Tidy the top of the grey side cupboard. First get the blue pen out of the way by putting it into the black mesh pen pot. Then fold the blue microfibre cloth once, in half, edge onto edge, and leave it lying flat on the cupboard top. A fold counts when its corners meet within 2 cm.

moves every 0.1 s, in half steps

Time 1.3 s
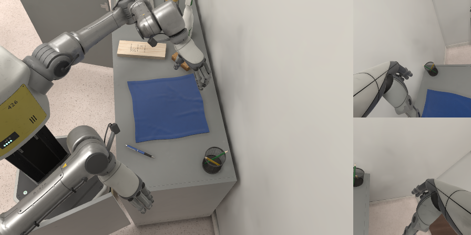C561 R470710305500600500580500440104t509490633i525612635m507613635r489613631e388667258 L512708407500600500420500561104t509510633i525388635m506387635r489387631e454705487

R496498499 L496498499
Li499500500m500502500
Li497500500m499521498r499511501
Li494500500m499547484r499545493
Li493500500m500557458r500562468
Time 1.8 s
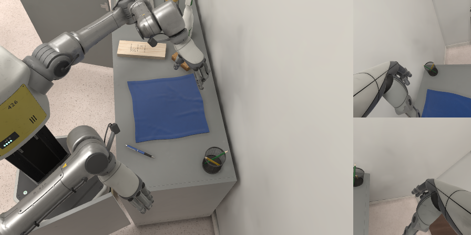C561 R469710305500600500580500440104t509490633i525612635m507613635r489613631e388667258 L512709407500600500420500561087t509510633i520388635m505426625r487421628e454705487

Lm501539455r501551444
Lm501515469r502522452
hold
Lm500501493r500500492
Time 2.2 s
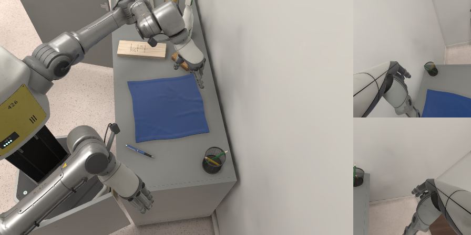C561 R469710305500600500580500440104t509490633i525612635m507613635r489613631e388667258 L512709407500600500420500561073t509510633i517389635m506453584r489457573e454705487

Lt500498501i499501500
L491504494500506500500t501494501i500504501
L485516483500514500500t502491500i500506500
L476530472500522500500t502490500i500507499
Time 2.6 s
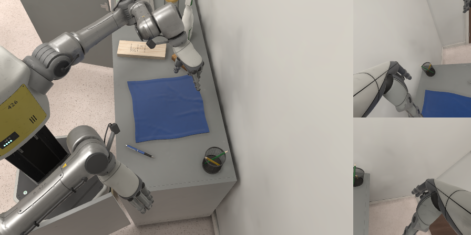C561 R469710305500600500580500440104t509490633i525612635m507613635r489613631e388667258 L510711404500600500425500566060t510502635i516397636m506453580r489457571e454706487

L470540463500530500500i500507499
L464544460500534500500t501495499i500508499
L462546457498536500500t501493499i500509496
L463548455498536500500t502491496i500510493
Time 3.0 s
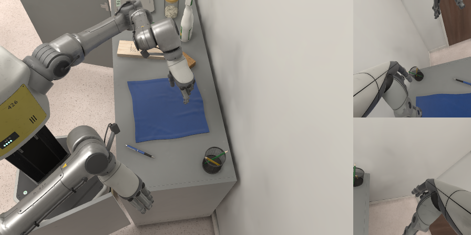C561 R469710305500600500580500440104t509490633i525612635m507613635r489613631e388667258 L502722395500600500444500583045t512493633i517409633m506453580r489457571e455712486

L463546455498536500500t502490492i500509490
L463546455500536500500t502491490i500509492
L462548457500536500500t502491493i500509496
L464548458498536500500t502490496i501509499
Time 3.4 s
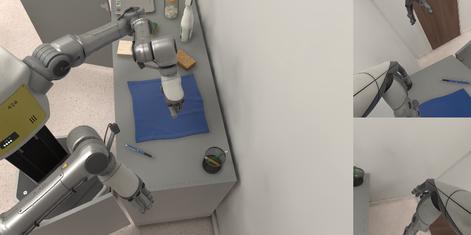C561 R469710305500600500580500440104t509490633i525612635m507613635r489613631e388667258 L495733386501600501469499595026t515480623i517422624m506453580r489457571e457717484

L465546456498536500500i501505500
L463548455500538502500t501495500i501505500
L463548455498538502500t500497500i500505500
L465550456498536500500t501495500i500504500
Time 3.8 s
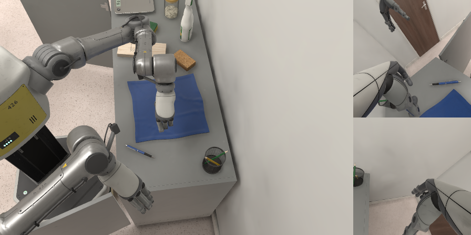C561 R469710305500600500580500440104t509490633i525612635m507613635r489613631e388667258 L487744376500600500497500600016t516473622i518428624m506454580r489457571e460724478

L462552457500536500500
L462558457500536500500t499500500m500499500
L464566458498534500500t500496499i501506498m500499499r500499499e511560457
L464574458498534500500t500499500i500501500m500499500r500499500
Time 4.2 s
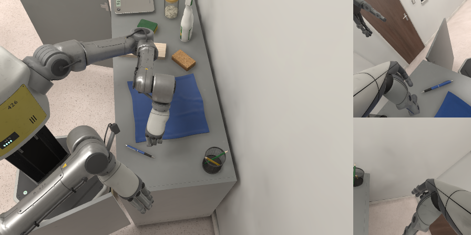C561 R469710305500600500580500440104t509490633i525612635m507613635r489613631e388667258 L480758367500600500524500597011t516469622i518432623m506453579r489456571e463734470

L466580460500534500500t500497500i500503499
L471574467500528500500t500500501i500498501m500500501
L480558474498520500500
L486534486498512500500
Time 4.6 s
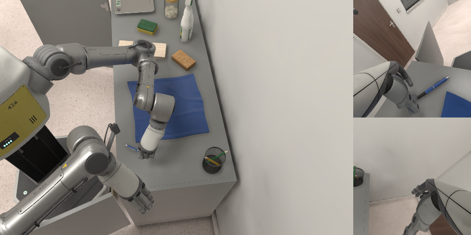C561 R470710305500600500580500440104t509490633i525612635m507613635r489613631e388667258 L475772361500600500541500591011t516469622i518430624m507453580r489456571e464744463

L493512495
hold
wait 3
L496496499
hold
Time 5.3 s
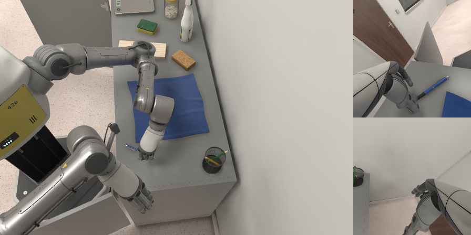C561 R469710305500600500580500440104t509490633i525612635m507613635r489613631e388667258 L474774360500600500543500590011t516469622i518430624m507453580r489456571e464745462

hold
L498500500
L500518500
L502536500
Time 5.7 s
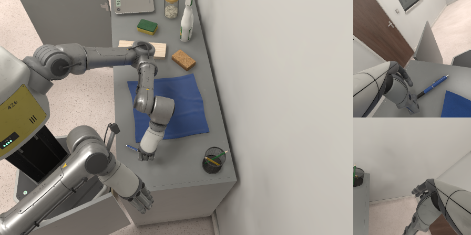C561 R469710305500600500580500440104t509490633i525612635m507613635r489613631e388667258 L474776360500600500543500590011t516469622i518430624m507453580r489456571e463746462

L502540500
L500536500
L498530500
L498524500
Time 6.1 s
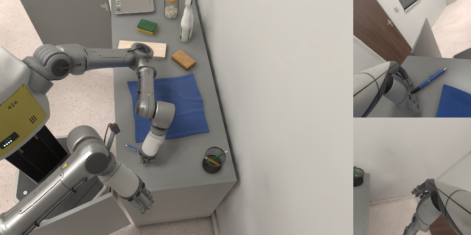C561 R469710305500600500580500440104t509490633i525612635m507613635r489613631e388667258 L475784360500600500543500590011t516469622i518430624m507453580r489456571e461750462

L498514500
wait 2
Li499499501
Lt500498500i499501501
Lt501495500i500504501
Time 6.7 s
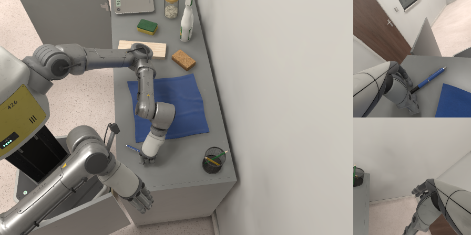C561 R469710305500600500580500440104t509490633i525612635m507613635r489613631e389667258 L475785360500600499543501590011t517469622i518431623m507453580r489456571e460750462

hold
Lt501495500i501505500
Lt501495500i501505500
Lt501495500i500505500
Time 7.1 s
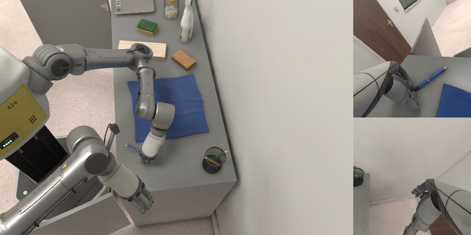C561 R469710305500600500580500440104t509490633i525612635m507613635r489613631e389667258 L475785360500600499543501590003t517463622i519434623m507453580r489456571e460750462

Lt501495500i500504501
Lt501495500i500504501
Lt500499500i500501500
Lt500497498i500503498m500500498r500500498
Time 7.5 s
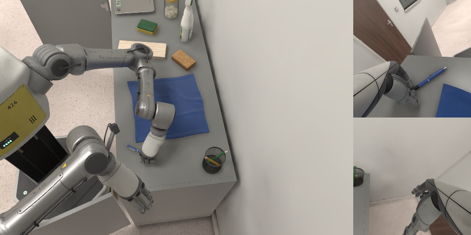C561 R469709305500600500580500440104t509490633i525612635m507613635r489613631e389667258 L475785360500600499543501590000t518459623i519438624m507453580r489456571e460750462

Lt500496498m500500496r500500497
Lt500495498i500505498r500500497
Lt500496499m500500497r500500497
Lt500496499i501504499m500500497r500500497
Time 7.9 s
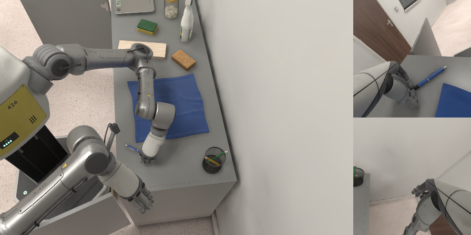C561 R469710305500600500580500440104t509490633i525612635m507613635r489613631e389667258 L475785360500600499543500590000t518458622i519438622m507453576r489456567e460750462

hold
Lt500496499m500500497r500499497
hold
L496498501t500496499m500500497r500499497
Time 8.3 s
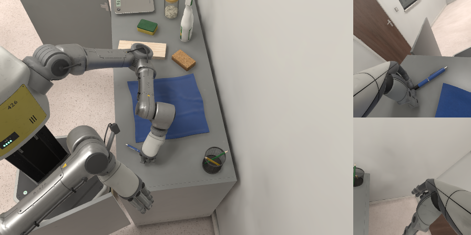C561 R469710305500600500580500440104t509490633i525612635m507613635r489613631e389667258 L475785360500600500543500590000t518458622i519438623m507453572r489455564e460750462

L496492501
L498486502m500499498r500499499
L498482500
L496476499
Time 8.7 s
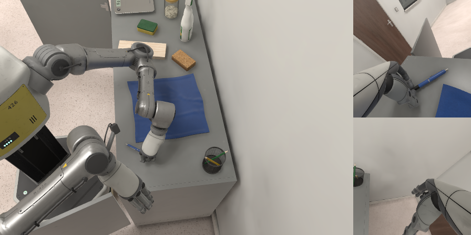C561 R469710305500600500580500440104t509490633i525612635m507613635r489613631e388667258 L475783360500600500543500590000t518458622i519438623m507452570r489454562e461749463

L496472499
L498468500
L498466500
L498478500
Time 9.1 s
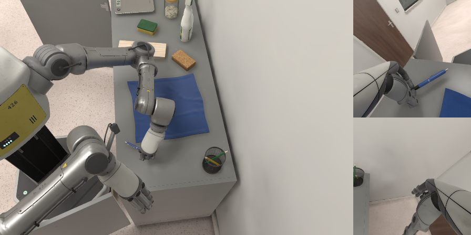C561 R469710305500600500580500440104t509490633i525612635m507613635r489613631e388667258 L475777360500600500543500590000t518458622i519438623m507452570r489454562e463746463

hold
hold
L507476497497500493500
L515450492492502485500e509490493
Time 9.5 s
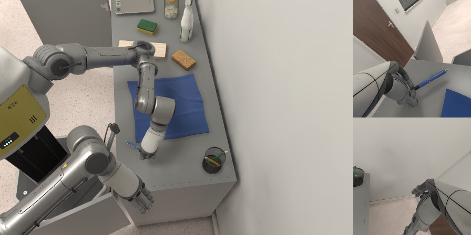C561 R469710305500600500580500440104t509490633i525612635m507613635r489613631e388667258 L475776360501600500543500590000t518458622i519438623m507452570r489454562e464745463

L522434491490506476500
L526428490487506469500
L526424490485506467500
L526424490483508467500
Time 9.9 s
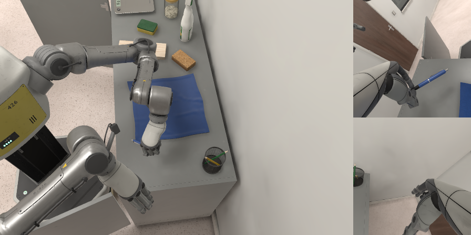C561 R469710305500600500580500440104t509490633i525612635m507613635r489613631e388667258 L482761358519598490546500589000t518458622i519438623m507452570r489454562e466740463

L528428490483508469500
L530432491485508469500
L534438487485508467500
L539444486483508467500
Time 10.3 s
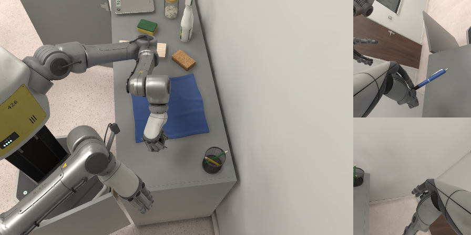C561 R469710305500600500580500440104t509490633i525612635m507613635r489613631e388667258 L491744354543587475552499585000t518458622i519438623m507452570r489454562e467736463

L543450485483506467500e501512492
L547454483483506467500
L550460482483508467500
L554466482485508465500
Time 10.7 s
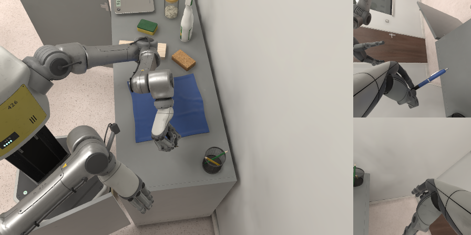C561 R469710305500600500580500440104t509490633i525612635m507613635r489613631e388667258 L502734350560570461556497583000t518458622i519438623m507452570r489454562e468738462

L556470481485506465500
L558472479483506467500
L560476477483508467500
L562478478483508467500
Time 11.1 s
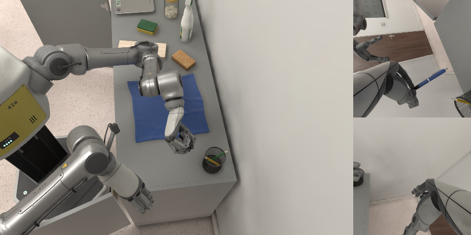C561 R469710305500600500580500440104t509490633i525612635m507613635r489613631e388667258 L516727345573548451559492580000t518458622i519438623m507452570r489454562e468741458

L562478478483506467500e501530472
L564478478483506467500
L569486477485506469500
L571494477488504474500
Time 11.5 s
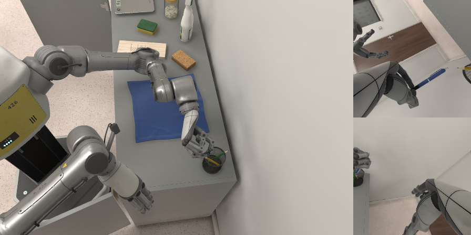C561 R469710305500600500580500440104t509490633i525612635m507613635r489613631e388667258 L530722340578526443561488578000t518458622i519438623m507452570r489454562e469745453

L562502482492502485500
L549508486495502493500
L526506492498500498500
hold
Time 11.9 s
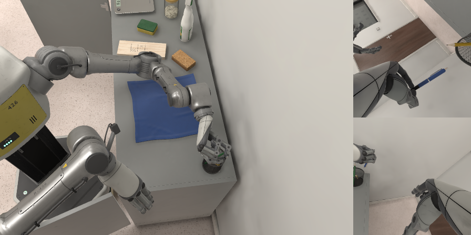C561 R470710305500600500580500440104t509490633i525612635m507613635r489613631e388667258 L543723336579516440562487578000t518458622i519438623m507452570r489454562e471745448

hold
hold
hold
hold
hold
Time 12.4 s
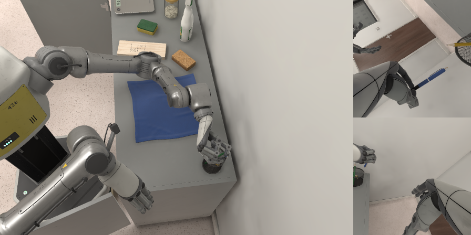C561 R469710305500600500580500440104t509490633i525612635m507613635r489613631e388667258 L543723336579516441561486578000t518458622i519438623m507452570r489454562e471745448

L496498499
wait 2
L497518504496500499500
L496540510494500501500
L496554513
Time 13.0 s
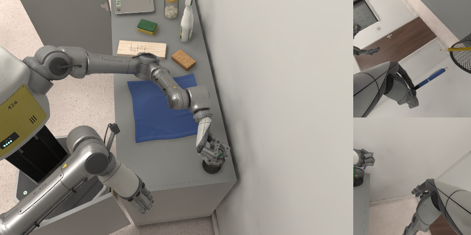C561 R469710305500600500580500440104t509490633i525612635m507613635r489613631e388667258 L543729337579515440561489578000t518458622i519438623m507452570r489454562e469748449

L496558513498500500500e477534506
L494560513
L494560513
L494560511
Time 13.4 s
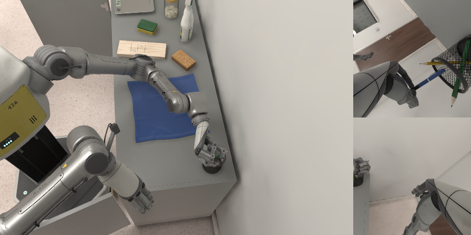C561 R469710305500600500580500440104t509490633i525612635m507613635r489613631e388667258 L542743340579514440561489578000t518458622i519438623m507452570r489454562e464754452

L494558511
L494546509
L495538507
L495532507
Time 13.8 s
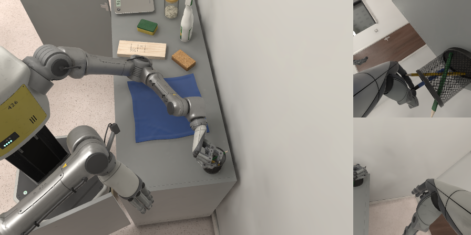C561 R469710305500600500580500440104t509490633i525612635m507613635r489613631e388667258 L542753342579514440561489578000t518458622i519438623m507452570r489454562e460758454

L495528507
L497514504
hold
hold
hold
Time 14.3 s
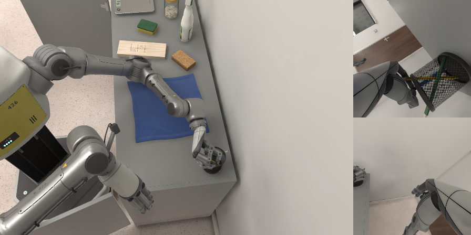C561 R469710305500600500580500440104t509490633i525612635m507613635r489613631e388667258 L542756343579514440561489578000t518458622i519438623m507452570r489454562e458760454

hold
hold
L496496499
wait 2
Li500503499
L498496502t500499500i500501500
Lt500501500i500499500
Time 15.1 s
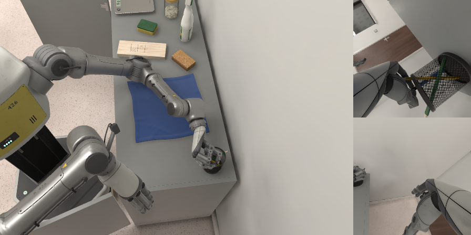C561 R469710305500600500580500440104t509490633i525612635m507613635r489613631e388667258 L542756343579514440561489578000t518458622i519438623m507452570r489454562e458760454

hold
Lt500501500
Lt500501500i500499500
Lt500503500i500497500
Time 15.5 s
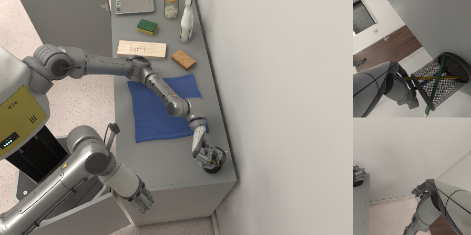C561 R469710305500600500580500440104t509490633i525612635m507613635r489613631e388667258 L542756343579514440561489578000t518460623i519437623m507452570r489454562e458760455

Lt499508500i499493500m500501503r500501503
Lt499509500i499493500m500501506r500501505
Li499496500m500501507r500502507
Lm500500506
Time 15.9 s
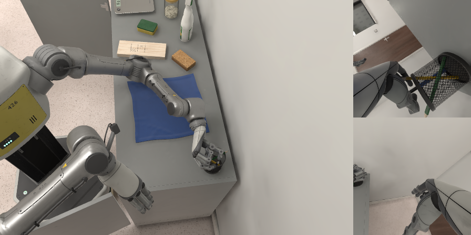C561 R469710305500600500580500440104t509490633i525612635m507613635r489613631e388667258 L542756343579514440561489578011t517468622i518429623m507453575r489456567e458760455

Lm500500504r500501504
L496494499
L496474499m500500502
L496452501
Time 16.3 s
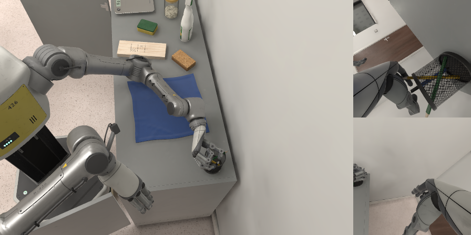C561 R470710305500600500580500440104t509490633i525612635m507613635r489613631e388667258 L542754343579514440561489578012t516469622i518429623m507453580r489457571e459759455

L487436506
L476426512
L462426524e498480526
L454432531
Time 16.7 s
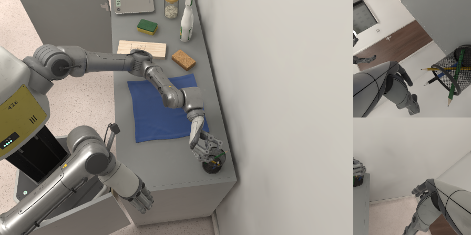C561 R469710305500600500580500440104t509490633i525612635m507613635r489613631e388667258 L537740346579514440561489578012t516469622i518429623m507453580r489457571e460754459

L459446530
L466460521
L482480509
L494492501
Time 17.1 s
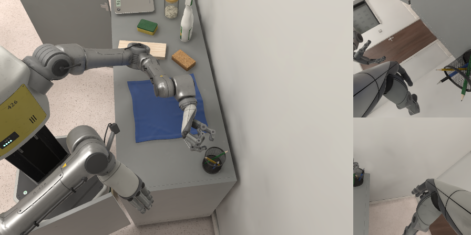C561 R469709305500600500580500440104t509490633i525612635m507613635r489613631e388667258 L531731351579514440561489578012t516469622i518429623m507453580r489457571e458751465

hold
hold
hold
Lt499503503i499495505
Lt497514510i498482511
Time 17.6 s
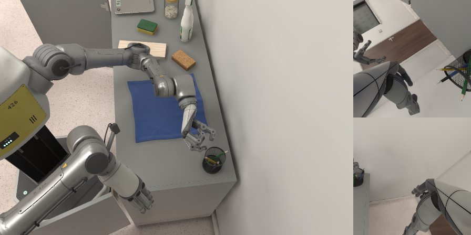C561 R469710305500600500580500440104t509490633i525612635m507613635r489613631e388667258 L531731351579514440561489578014t516470623i518427625m507453580r489457571e458751465

Lt494528512i498469511
Lt494532506i500468504
Lt496525500
Li501492498
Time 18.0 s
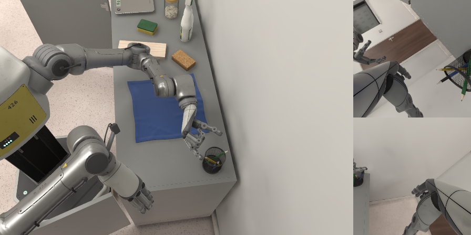C561 R469710305500600500580500440104t509490633i525612635m507613635r489613631e388667258 L531731351579514440561489578062t510501635i516393635m507453580r489457571e458751465

Lt499506499
Li500499500
hold
Rm500499500
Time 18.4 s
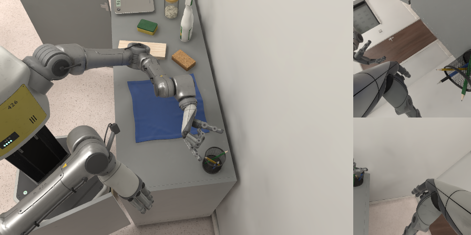C561 R469710305500600500580500440104t509490633i525612635m507613635r489613631e388667258 L531731351579514440561489578073t509510633i517388634m507453580r489457571e458751465

Ri498500500m499487501r500493501
Ri495500500m498454486r499465497
Ri493500499m499444464r500436470
Ri494500499m501456452r500443450
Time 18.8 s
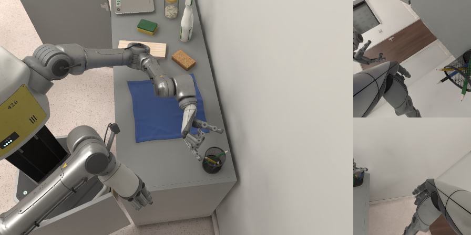C561 R469710305500600500580500440083t509490633i520612635m505565619r486570624e388667258 L531731351579514440561489578073t509510633i517388634m507453580r489457571e458751465

Rm501481466r503473449
Rm501495485r501495471
Rm501499493
Rm501500495r500500497
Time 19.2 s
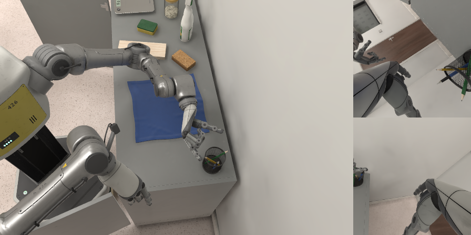C561 R469710305500600500580500440074t509490633i517612634m506547584r489543573e388667258 L531731351579514440561489578073t509510633i517388634m507453580r489457571e458751465

Rt501503501i500497501 L496496501t501497501i500504501
R496504512502496498500t501506501i500490502 L486498514504502503500t501493501i500508501
R495512528502492498500t502509500i500488501 L470502532511504508500t502491501i500510501
R493518543504488499500t502510500i500488500 L455506553516508513500t502490500i500510500
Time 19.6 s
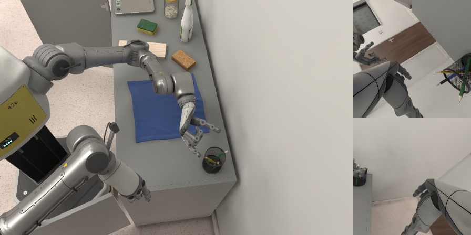C561 R469711308500600501581500442062t510497634i517602636m507547581r489543572e389668258 L528732355578518440563488577062t510503634i517397636m507453580r489457571e457748469

R494520552507484497500t502509500i500490500 L444508570522510516500t502490500i500510500
R493524556507482497500t502509500i500490500 L437510577525512518500t502490500i500510500e469444566
R492530560507482497500t502510500i500490500 L435510576525514520500t502490500i500510500
R494534562509482497500t502511500i500489500 L436512579525514520500t502490500i500510500
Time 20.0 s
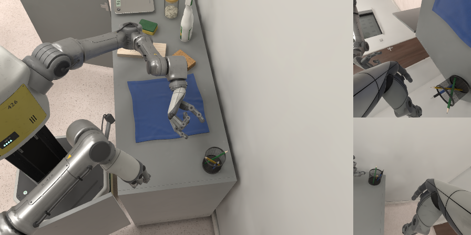C561 R469717320502600505588501453043t512509634i517589635m507547581r489543572e393672260 L515735371569538438570484569042t512490634i517410636m507453580r489457571e449736484

R493534566509482497500t502511500i500489500 L436514579527512521500t502490500i500511500
R493534566509482497500t502510500i500494500 L436516579527512521500t502490500i500511500
R494536564509480497500t501508500i499496500 L434516578525512518500t501492500i499505500
R494538562507482495500t501503500i500499500 L435516576525512520500t501497500i500501500
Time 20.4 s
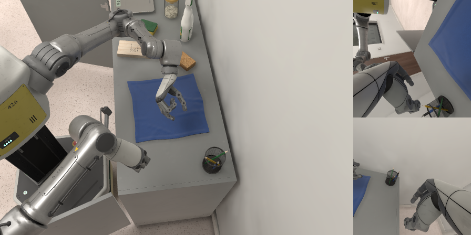C561 R468725335502599511594502466025t514522634i516579635m507547580r489543572e397678263 L501740389558558442578482559024t514478634i516422636m507453580r489457571e440730494

R492540562507482495500t500507499i501487498m500500498r500501498 L437518577525512520500t500493498i501513497m500500498r500500499
R492542560509482497500t500499500i500498500m499500500r500500499 L437520577525512520500t500501500i500502500m500499500r501500500
R495544558509482497500t500501500 L435522576525512520500t500499500e466474525
R495546558507484497500m500500501r500500501 L437524575527512521500t500493499i500504499m499500500
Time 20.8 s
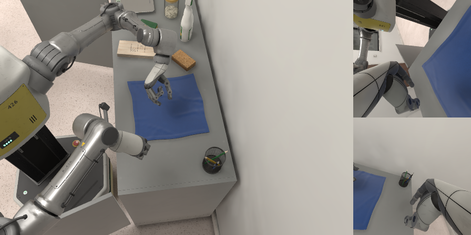C561 R468735349502599517598501479021t514524634i517575635m506547580r489543571e402686267 L487745406544574449585483549020t514476634i517425635m507453580r490457571e431726501

R495548554507484497500t500502500i500501500 L437526575527512521500t500501500i500499500m500501500
R494550552509482497500 L437528575527512521500t500501501r499500500
R494552552509482497500e515556519 L439532573529514521500m500500501
R494554550507482497500 L442534570529514521500
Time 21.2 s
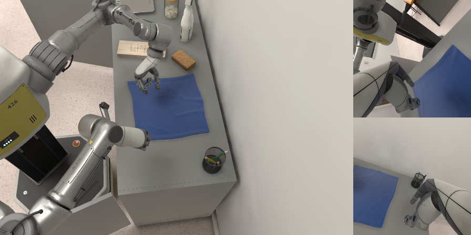C561 R467746361501598522600500492019t515526634i517575635m507547580r489544571e405695272 L474752424528588462592487538019t514475634i517425635m507453580r489457571e423723505

R496556548507482495500 L442534568529514523500
R495556546509482495500 L443536566531512523500
R495554544509484497500 L447536564531512521500e490442514
R496552540507484497500 L450536561529514521500e494434513
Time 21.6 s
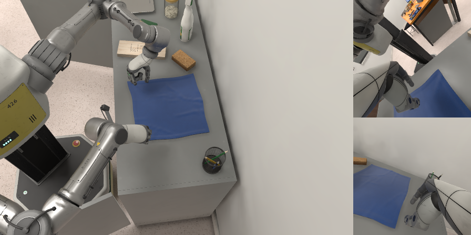C561 R467758372500596527600498506019t515526634i517575635m507547580r489544572e407706276 L462761439511597480596494527019t514474634i517425635m507453580r489457571e418716508

R496548534507486497500 L450534557527512521500e497454506
R495540528507488497500 L458530548523510518500
R496536526505488497500 L468524537520508515500
R497522516 L480514523513506508500
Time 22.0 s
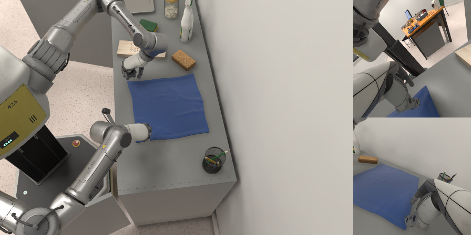C561 R467767378499595530599496515019t515526634i517575635m507547580r489544572e408714279 L454767449499600495598502519019t514474634i517425635m507453580r489457571e417709509

R497506506502498498500 L490504509506502503500
hold
hold
hold
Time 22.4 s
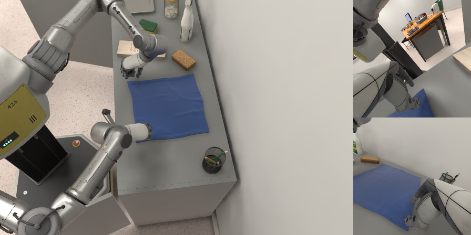C561 R467769380499595531598495517019t515526634i517575635m507547580r489544572e408715279 L452769451496600499598504518019t514474634i517425635m507453580r489457571e417709509

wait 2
R496498499 L498500500
hold
R496496499
hold
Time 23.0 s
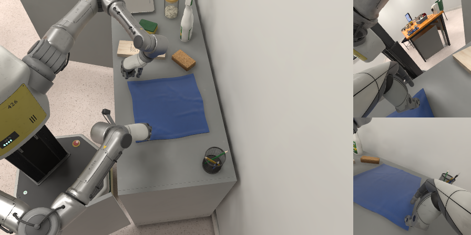C561 R467769380499595531599495517019t515526634i517575635m507547580r489544572e408715279 L452769451496600499598504518019t514474634i517425635m507453580r489457571e417709509

hold
R496520499 L496518497
R496540497 L496540497
R496550497 L498548498
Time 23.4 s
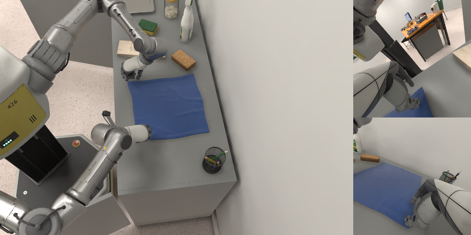C561 R466773380499595531599496517019t515526634i517575635m507547580r489544572e407718279 L452774451496600499598504518019t514474634i517425635m507453580r489457571e418710509

R498546498 L496544497
R496538499 L496536497
R496526499 L496526499
R498512500 L496512499
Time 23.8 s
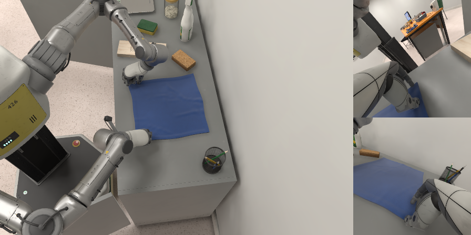C561 R466781379499595531598495517019t515526634i517576635m507547580r489544572e406723280 L452781451496600499598504518018t515474634i517425635m507453580r489457571e419713508

R498508500i500499500 Lt500498500i499501500
L498508500t500494499i500505499
Rt501513498i502486497m500500498r500500498 Lt502481496i502517496m500500497r500500498
Rt503527492i504472491m500500496r500500497 Lt503470491i504527491r500500497
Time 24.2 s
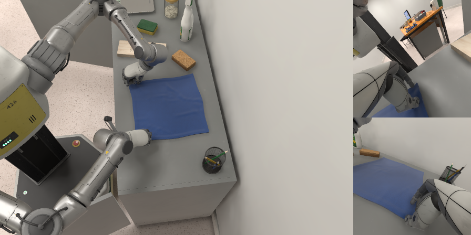C561 R466781379499595531599496517018t515527633i517575635m507547580r489544571e406723280 L452782451497600499598503518015t515472634i517428635m507453580r489457571e418713508

Rt504536486i505466485r500500497 L498506502t503468488i504528488m500500496r500500497
R500502500t503527488i504475488m500500497r500500497 Lt502475489i504521490m500500497r500500497
Rt502522491i503480491m500500497r500500497 Lt501480492i500518492m500500497r500500497
Rt502524490i503479490m500500497r500500497 Lt502478490i500520490m500500497r500499497
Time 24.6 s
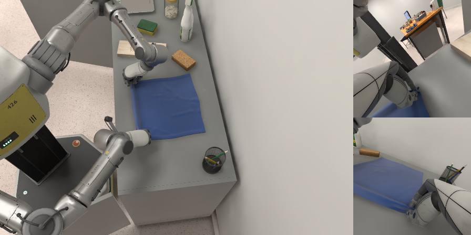C561 R466782380499595531598496517000t517541631i518558632m507547575r489544567e406723280 L452782451496600499598504518000t517458631i518441632m507453575r489457566e419713508

Rt502526489i504477489m500500497r500501497 Lt502475489i504522490m500500497r500499497
R500502498t503527488i505476488m500500497r500501497 Lt503474488i505524489m500500497r500499497
Rt503528486i504473486m500500497r500501497 L498502502t503472487i505526487m500500497r500499497
R500502500t503528486m500500497r500501497 Lt503471486i505527486m500500497
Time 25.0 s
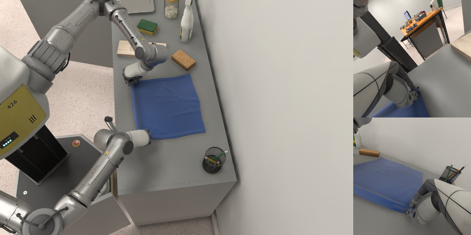C561 R467782379499595531598495517000t517541632i518558633m507547571r489545563e406723280 L452782451496600499598504518000t517458632i518441632m507453571r489455562e419713508

Rt503529486m500501497 Lt503470486m500499497r500499498
Rt503531485i505472485r500501498 L500504500t503469485i505528485r500499499
Rt503531485i505471484r500501499 Lt504469485i506528485m500499498r500499499
R500502500t504532485 Lt503469485m500499499
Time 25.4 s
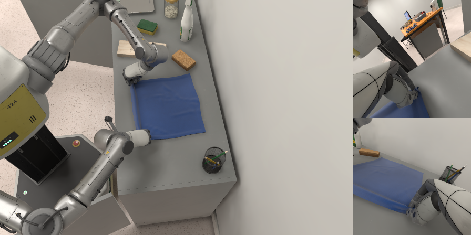C561 R467782380499595531598495517000t517542632i519558633m507548568r489546560e406723280 L452782451496600499598504518000t517457632i518440633m507451567r489454560e419713508

Rt504532484 L500504502t503469485i505529485
Rt504532484i506470483 Lt504469484
Rt504532484 Lt504468484i506530484
Rt504532484 Lt504468484
Rt504533484 Lt504468484
Rt504533484 L500504500t504468484
Rt504533484 Lt504468484
R500500498t504533483i506469483 L498502500t504468484
R498484498t504533483 L498484500t504468484
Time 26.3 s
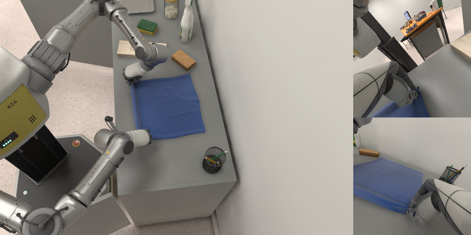C561 R467782379499595531598496517000t517542633i518558634m507548568r489546560e406723280 L453782451496600499598504518000t517458632i518440633m507451567r489454560e419713508

R494464499t504533483 L494464499t504468483i506531483
R482444497t504534483i506469482 L482446497t504467483e489476506
R470432495t504534483i506468482 L470434495t504467483
R464430494t504535483 L464428494t504467483
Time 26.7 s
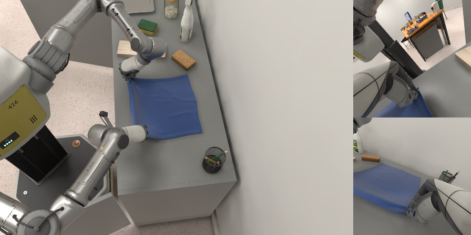C561 R463770379500595531599495516000t517541633i518558634m507548568r489546560e407717278 L449770450497600499598503518000t517458633i518441634m507451567r489454560e416709510

R467428493t504535482e498462486 L463430494t504466483i506531483
R464430494t504536482e498464488 L464432494t504466483
R464430494t505536482i507467481 L465430492t504466483
R464430494t505536482 L463430492t504466482i506532482
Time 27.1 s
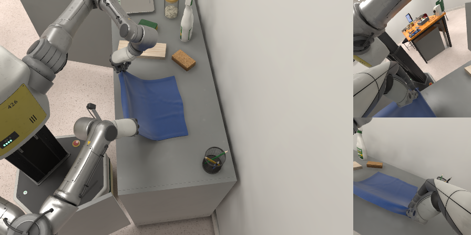C561 R456754377500595531599495516000t517541633i518557634m507548568r489546560e406708274 L442754449497600499598503518000t517458633i518441634m507451567r489454560e410707511

R467432493t505536481 L464432494t504465482
R468442495t505537481 L468440495t504465482
R474452496t505537481i507467480 L474452496t504465482
R486472498t505537481 L484474497t504465482
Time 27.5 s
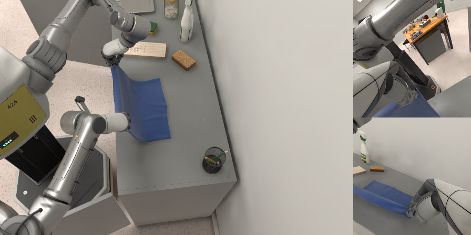C561 R450744377500595531599495516000t517541634i518557634m507548568r489546560e405699271 L436744448497600499598503518000t517458633i518441634m507451567r489454560e408705512

Rt505537481 Lt504465482
Rt505537481 L498498500t504465482
Rt505537481 Lt504465482
Rt505537481 Lt504465482
Rt505537481 Lt504465482
Rt505537481 Lt504465482
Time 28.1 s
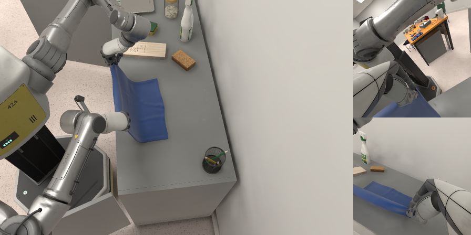C561 R450743376499595531599495517000t517541634i518557634m507548568r489546560e405698271 L436743448496600499598504518000t517457633i518441634m507451567r489454560e408704512

Rt505537481 Lt504465482
Rt505537481 Lt504465482
Rt505537481 Lt504465482
R496498499t505537481 Lt504465482
Rt505537481 Lt504465482
Rt505537481 Lt504465481i506533481
Rt505537481 Lt504465481
Rt505537481 Lt504465481
Rt505537481 Lt504465482
Rt505537481 Lt504465482
Rt505537481 Lt504465481
Rt505537481 Lt504465481
Rt505537481 Lt504465481
Rt505537481 Lt504465481
Rt505537481i507466480 Lt504465481
Rt505537481 Lt504465481
Rt505537481 Lt504465481
Rt505537481 Lt504465481
Rt505537481 Lt504465481
R502504500500500502500t505537481 L502502500500500502500t504465481
R518522503498500510500t505537481 L518518501498500510500t504465481
R534540505497500516500t505537481 L536536504497500518500t504465481e540484490
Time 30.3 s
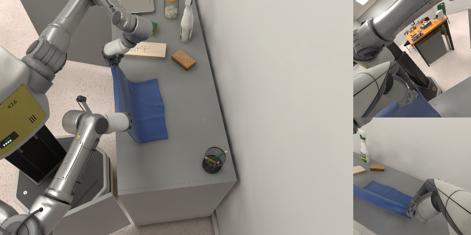C561 R452745377496595531599499517000t517541634i518557634m507548568r489546560e406699272 L437745448492600498598508518000t517457633i518441634m507451567r489454560e410704512

R545550507497500518500t505537481 L549548508497500520500t504465481
R551554508497500516500t505537481 L553552511497500520500t504465482
R551552510498500514500t505537481 L553552511495500517500t504465482
R549550510496500512500t505538481 L555550511496500513500t504465482
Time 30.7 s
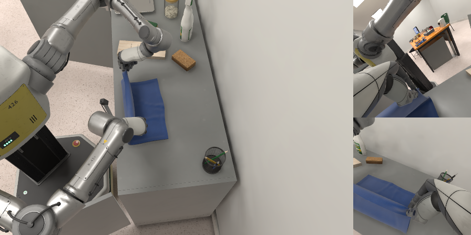C561 R463757378483594528598512517000t517541634i518557634m507548568r489546560e409706280 L449756450476597495595524517000t517457633i518440634m507451567r489454560e422700508

R551548510499500508500t505538481 L555550511498500512500t504465482
R553546511499502508500t505538480 L555548509498500510500t504465482e569472465
R553546509499502508500t505538480i507466480 L553546509499500508500t504465482e576456454
R549544510499500506500t505538480 L551544510497500506500t504466482i506534481e577460448
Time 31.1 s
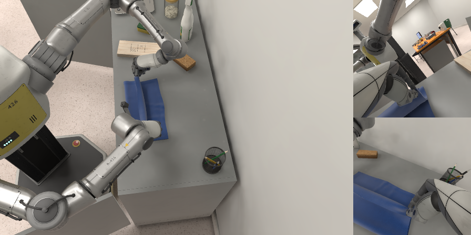C561 R474767381476593527596521516000t517541634i518557635m507548568r489546560e412712290 L461767452466594494592535517000t517457633i518440635m507451567r489454560e438694499

R541538509499500504500t505538480e510518548 L547536512497498504500t504466482e559492461
R533530507t505538480e509502542 L539530510500498502500t504465482e532538481
R527524507498500500500t505538480e510494538 L529526507500500500500t504465481i506535480e519558495
R521518506t505538480e507494534 L521522506t504465481e511550492
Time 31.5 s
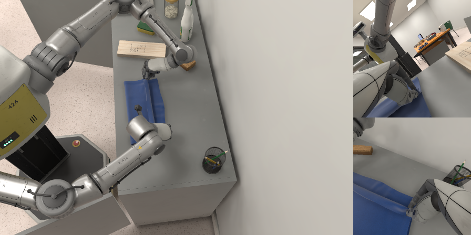C561 R483775382472592526596524517000t517541634i518557635m507548568r489546560e415714299 L470775454462592493591538517000t517457633i518440635m507451567r489454560e446698494

R512508502t505538480e503498519 L510510502t504465481e511526498
R502500498500502498500t505538480e501500508 L500500498500500500500t504465481e505512495
Rt505538480 Lt504465481e502510498
Rt505538480 Lt504465481
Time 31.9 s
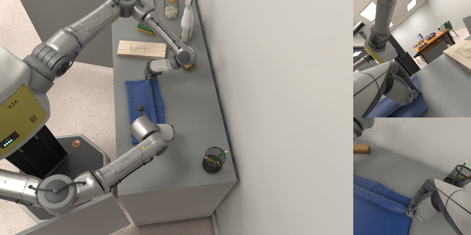C561 R485776382473593526596524516000t517541634i518557635m507548568r489546560e415713301 L472777454462592493591538517000t517457633i518440635m507451567r489454560e447700493

Rt505538480 Lt504465481
Rt505538480 Lt504465481
Rt505538480 L496498499t504465481
R496498499t505538480 Lt504465481
Rt505538480 L496496501t504465481
Rt505538480 L496496501t504465481
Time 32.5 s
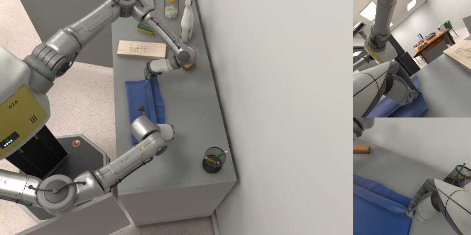C561 R485776383473593526596523516000t517541634i518557635m507548568r489546560e415713301 L471777454462592493591538517000t517457633i518440635m507451567r489454560e447700493

Rt505538480 Lt504465481
Rt505538480 L496498499t504465481
Rt505538480 Lt504465481
Rt505538480 Lt504465481
Rt505538480 Lt504465481
Rt505538480 Lt504465481
Rt505538480 Lt504465481
Rt505538480 Lt504465481
Rt505538480 Lt504465481
Rt505538480 Lt504465481
Rt505538480 Lt504465481
Rt505538480 Lt504465481
Rt505538480 Lt504465481
Rt505538480 Lt504465481
Rt505538480 Lt504465481
Rt505538480 Lt504465481
Rt505538480 Lt504465481
Rt505538480 Lt504465481
Rt505538480 Lt504465481
Rt505538480 Lt504465481
Rt505538480 Lt504465481
Rt505538480 Lt504465481
Rt505538480 Lt504465481
Rt505538480 Lt504465481
Rt505538480 Lt504465481
Rt505538480 Lt504465481
Rt505538480 Lt504465481
Rt505538480 Lt504465481
Rt505538480 Lt504465481
Rt505538480 Lt504465481
Rt505538480 Lt504465481
Rt505538480 Lt504465481
Rt505538480 Lt504465481
Rt505538480 Lt504465481
Rt505538480 Lt504465481
Rt505538480 Lt504465481
Rt505538480 Lt504465481
Rt505538480 Lt504465481
Rt505538480 Lt504465481
Rt505538480 Lt504465481
Rt505538480 Lt504465481
Rt505538480 Lt504465481
Rt505538480 Lt504465481
Rt505538480 Lt504465481
Rt505538480 Lt504465481
Rt505538480 Lt504465481
Rt505538480 Lt504465481
Rt505538480 Lt504465481
Rt505538480 Lt504465481
Rt505538480 Lt504465481
Rt505538480 Lt504465481
Rt505538480 Lt504465481
Rt505538480 Lt504465481
Rt505538480 Lt504465481
Rt505538480 Lt504465481
Rt505538481 Lt504465481
R498496500t503528487i505476487m500500502r500499502 L496496499t502475488i504525487m500500502r500501502
R498494500t499504497i500499498m500497504r500498506e501492506 L496494499t499498497i500503497m500501505r500502506
R496494499t497484500i498518501m500499507r500498507e503484507 L498492502t497517501i498484501m500503509r500501508
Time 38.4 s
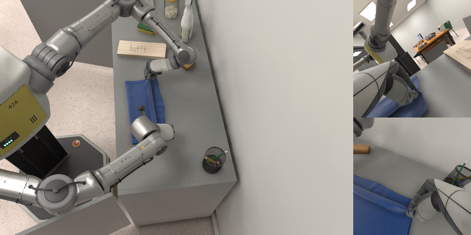C561 R485776383473593526596524516000t517541634i518558634m507547570r489545563e415712301 L471776454462592493591538517000t517458633i518440634m507452570r489455563e447700493

R496494499t497481500i498522501r500499506e503484507 L498492502t497521501i498481501m500501509r500501506
R498492500t497482501i499520501m500500504r500499506e503486507 L496494499t496520501i498481501r500501505
R498492498t499493500i500507500m500500502e503490507 L496494499t499508500i500493500m500500502
R498492498m499500505e503490507 L496492499t500501500i500499500m500500502
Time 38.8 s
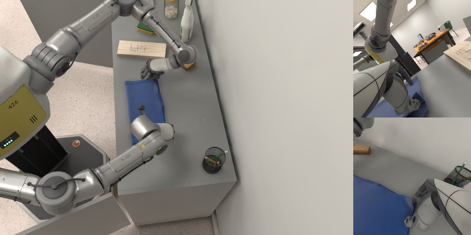C561 R485775383473593526596523516025t514522634i516580635m507546576r489543570e416709301 L471776454462592493591538517026t514478634i516420635m507453578r489456570e447699493

R496492499t500501500i500498500e501488506 L498492500i500502500
R496494499e501490506 L498492500
R498492500e503488509 L498490500
R502478500e503480509 L500478502
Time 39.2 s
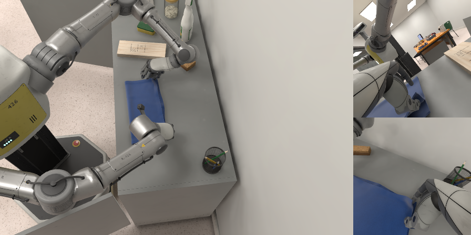C561 R485774383473593526596523516024t514523634i516579635m506546580r489543571e416705301 L471774454462592493591538517024t514478634i516421635m507453580r489456571e447698493

R504458501e506464513 L502460502
R498444498e501450506 L498444500e502484498
R490434496e499450496 L490434496e506418479
R475440492e495456481 L473440490e528346430
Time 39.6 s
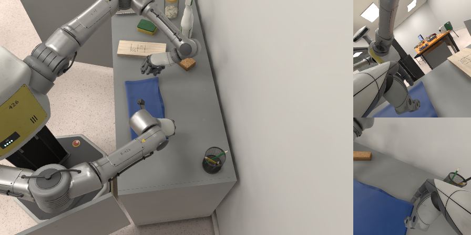C561 R485763383473593526596523516024t514523634i516579635m506546580r489543571e416695301 L472764454462592492591538517024t514478634i516421635m507453580r489456571e447685490

R462450484 L463446480e531334398
R455456478 L455450476e512378413
R446450481 L449448477e488414449
R442450484 L442448480e471438477
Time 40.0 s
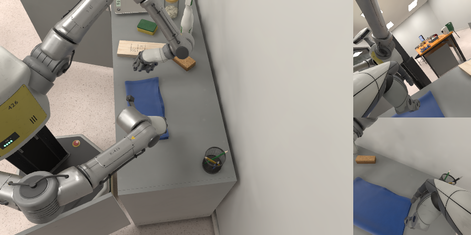C561 R476753378474593527596523516024t514523634i516579635m506546580r489543571e413684292 L463753449463593493591538517024t514478634i516421635m507453580r489456571e450654471

R450458486 L450456484e470462497
R463468488 L464468486e477482506
R481484493 L481484493e490498509
R494496497
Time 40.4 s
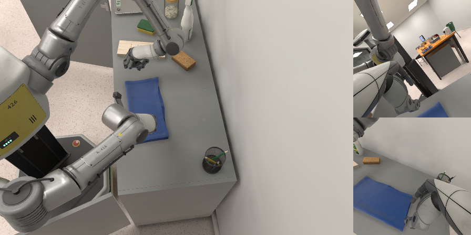C561 R468746377474593526596523516024t514523634i516579635m506546580r489543571e410677287 L456747446463593493591538517024t514478634i516421635m507453580r489456571e444647470

hold
L496498499
hold
hold
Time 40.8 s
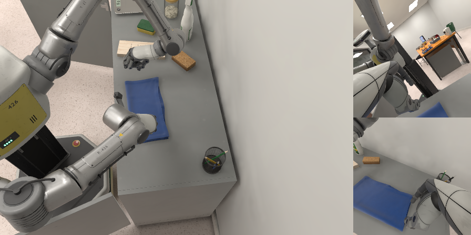C561 R468746376473593526596523516024t514523634i516579635m506546580r489543571e410677287 L455747446462592493591538517024t514478634i516421635m507453580r489456571e444647470

R496498499
hold
hold
hold
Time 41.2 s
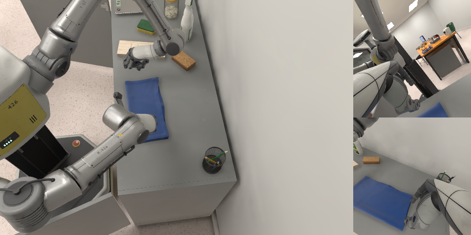C561 R468746376473593526596524516024t514523634i516579635m506546580r489543571e410677287 L455747446462592493591538517024t514478634i516421635m507453580r489456571e444647470

hold
hold
hold
hold
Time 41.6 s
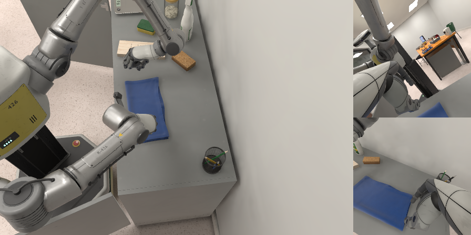C561 R468746376473593526596524516024t514523634i516579635m506546580r489543571e410677287 L455747446462592493591538517024t514478634i516421635m507453580r489456571e444647470

done
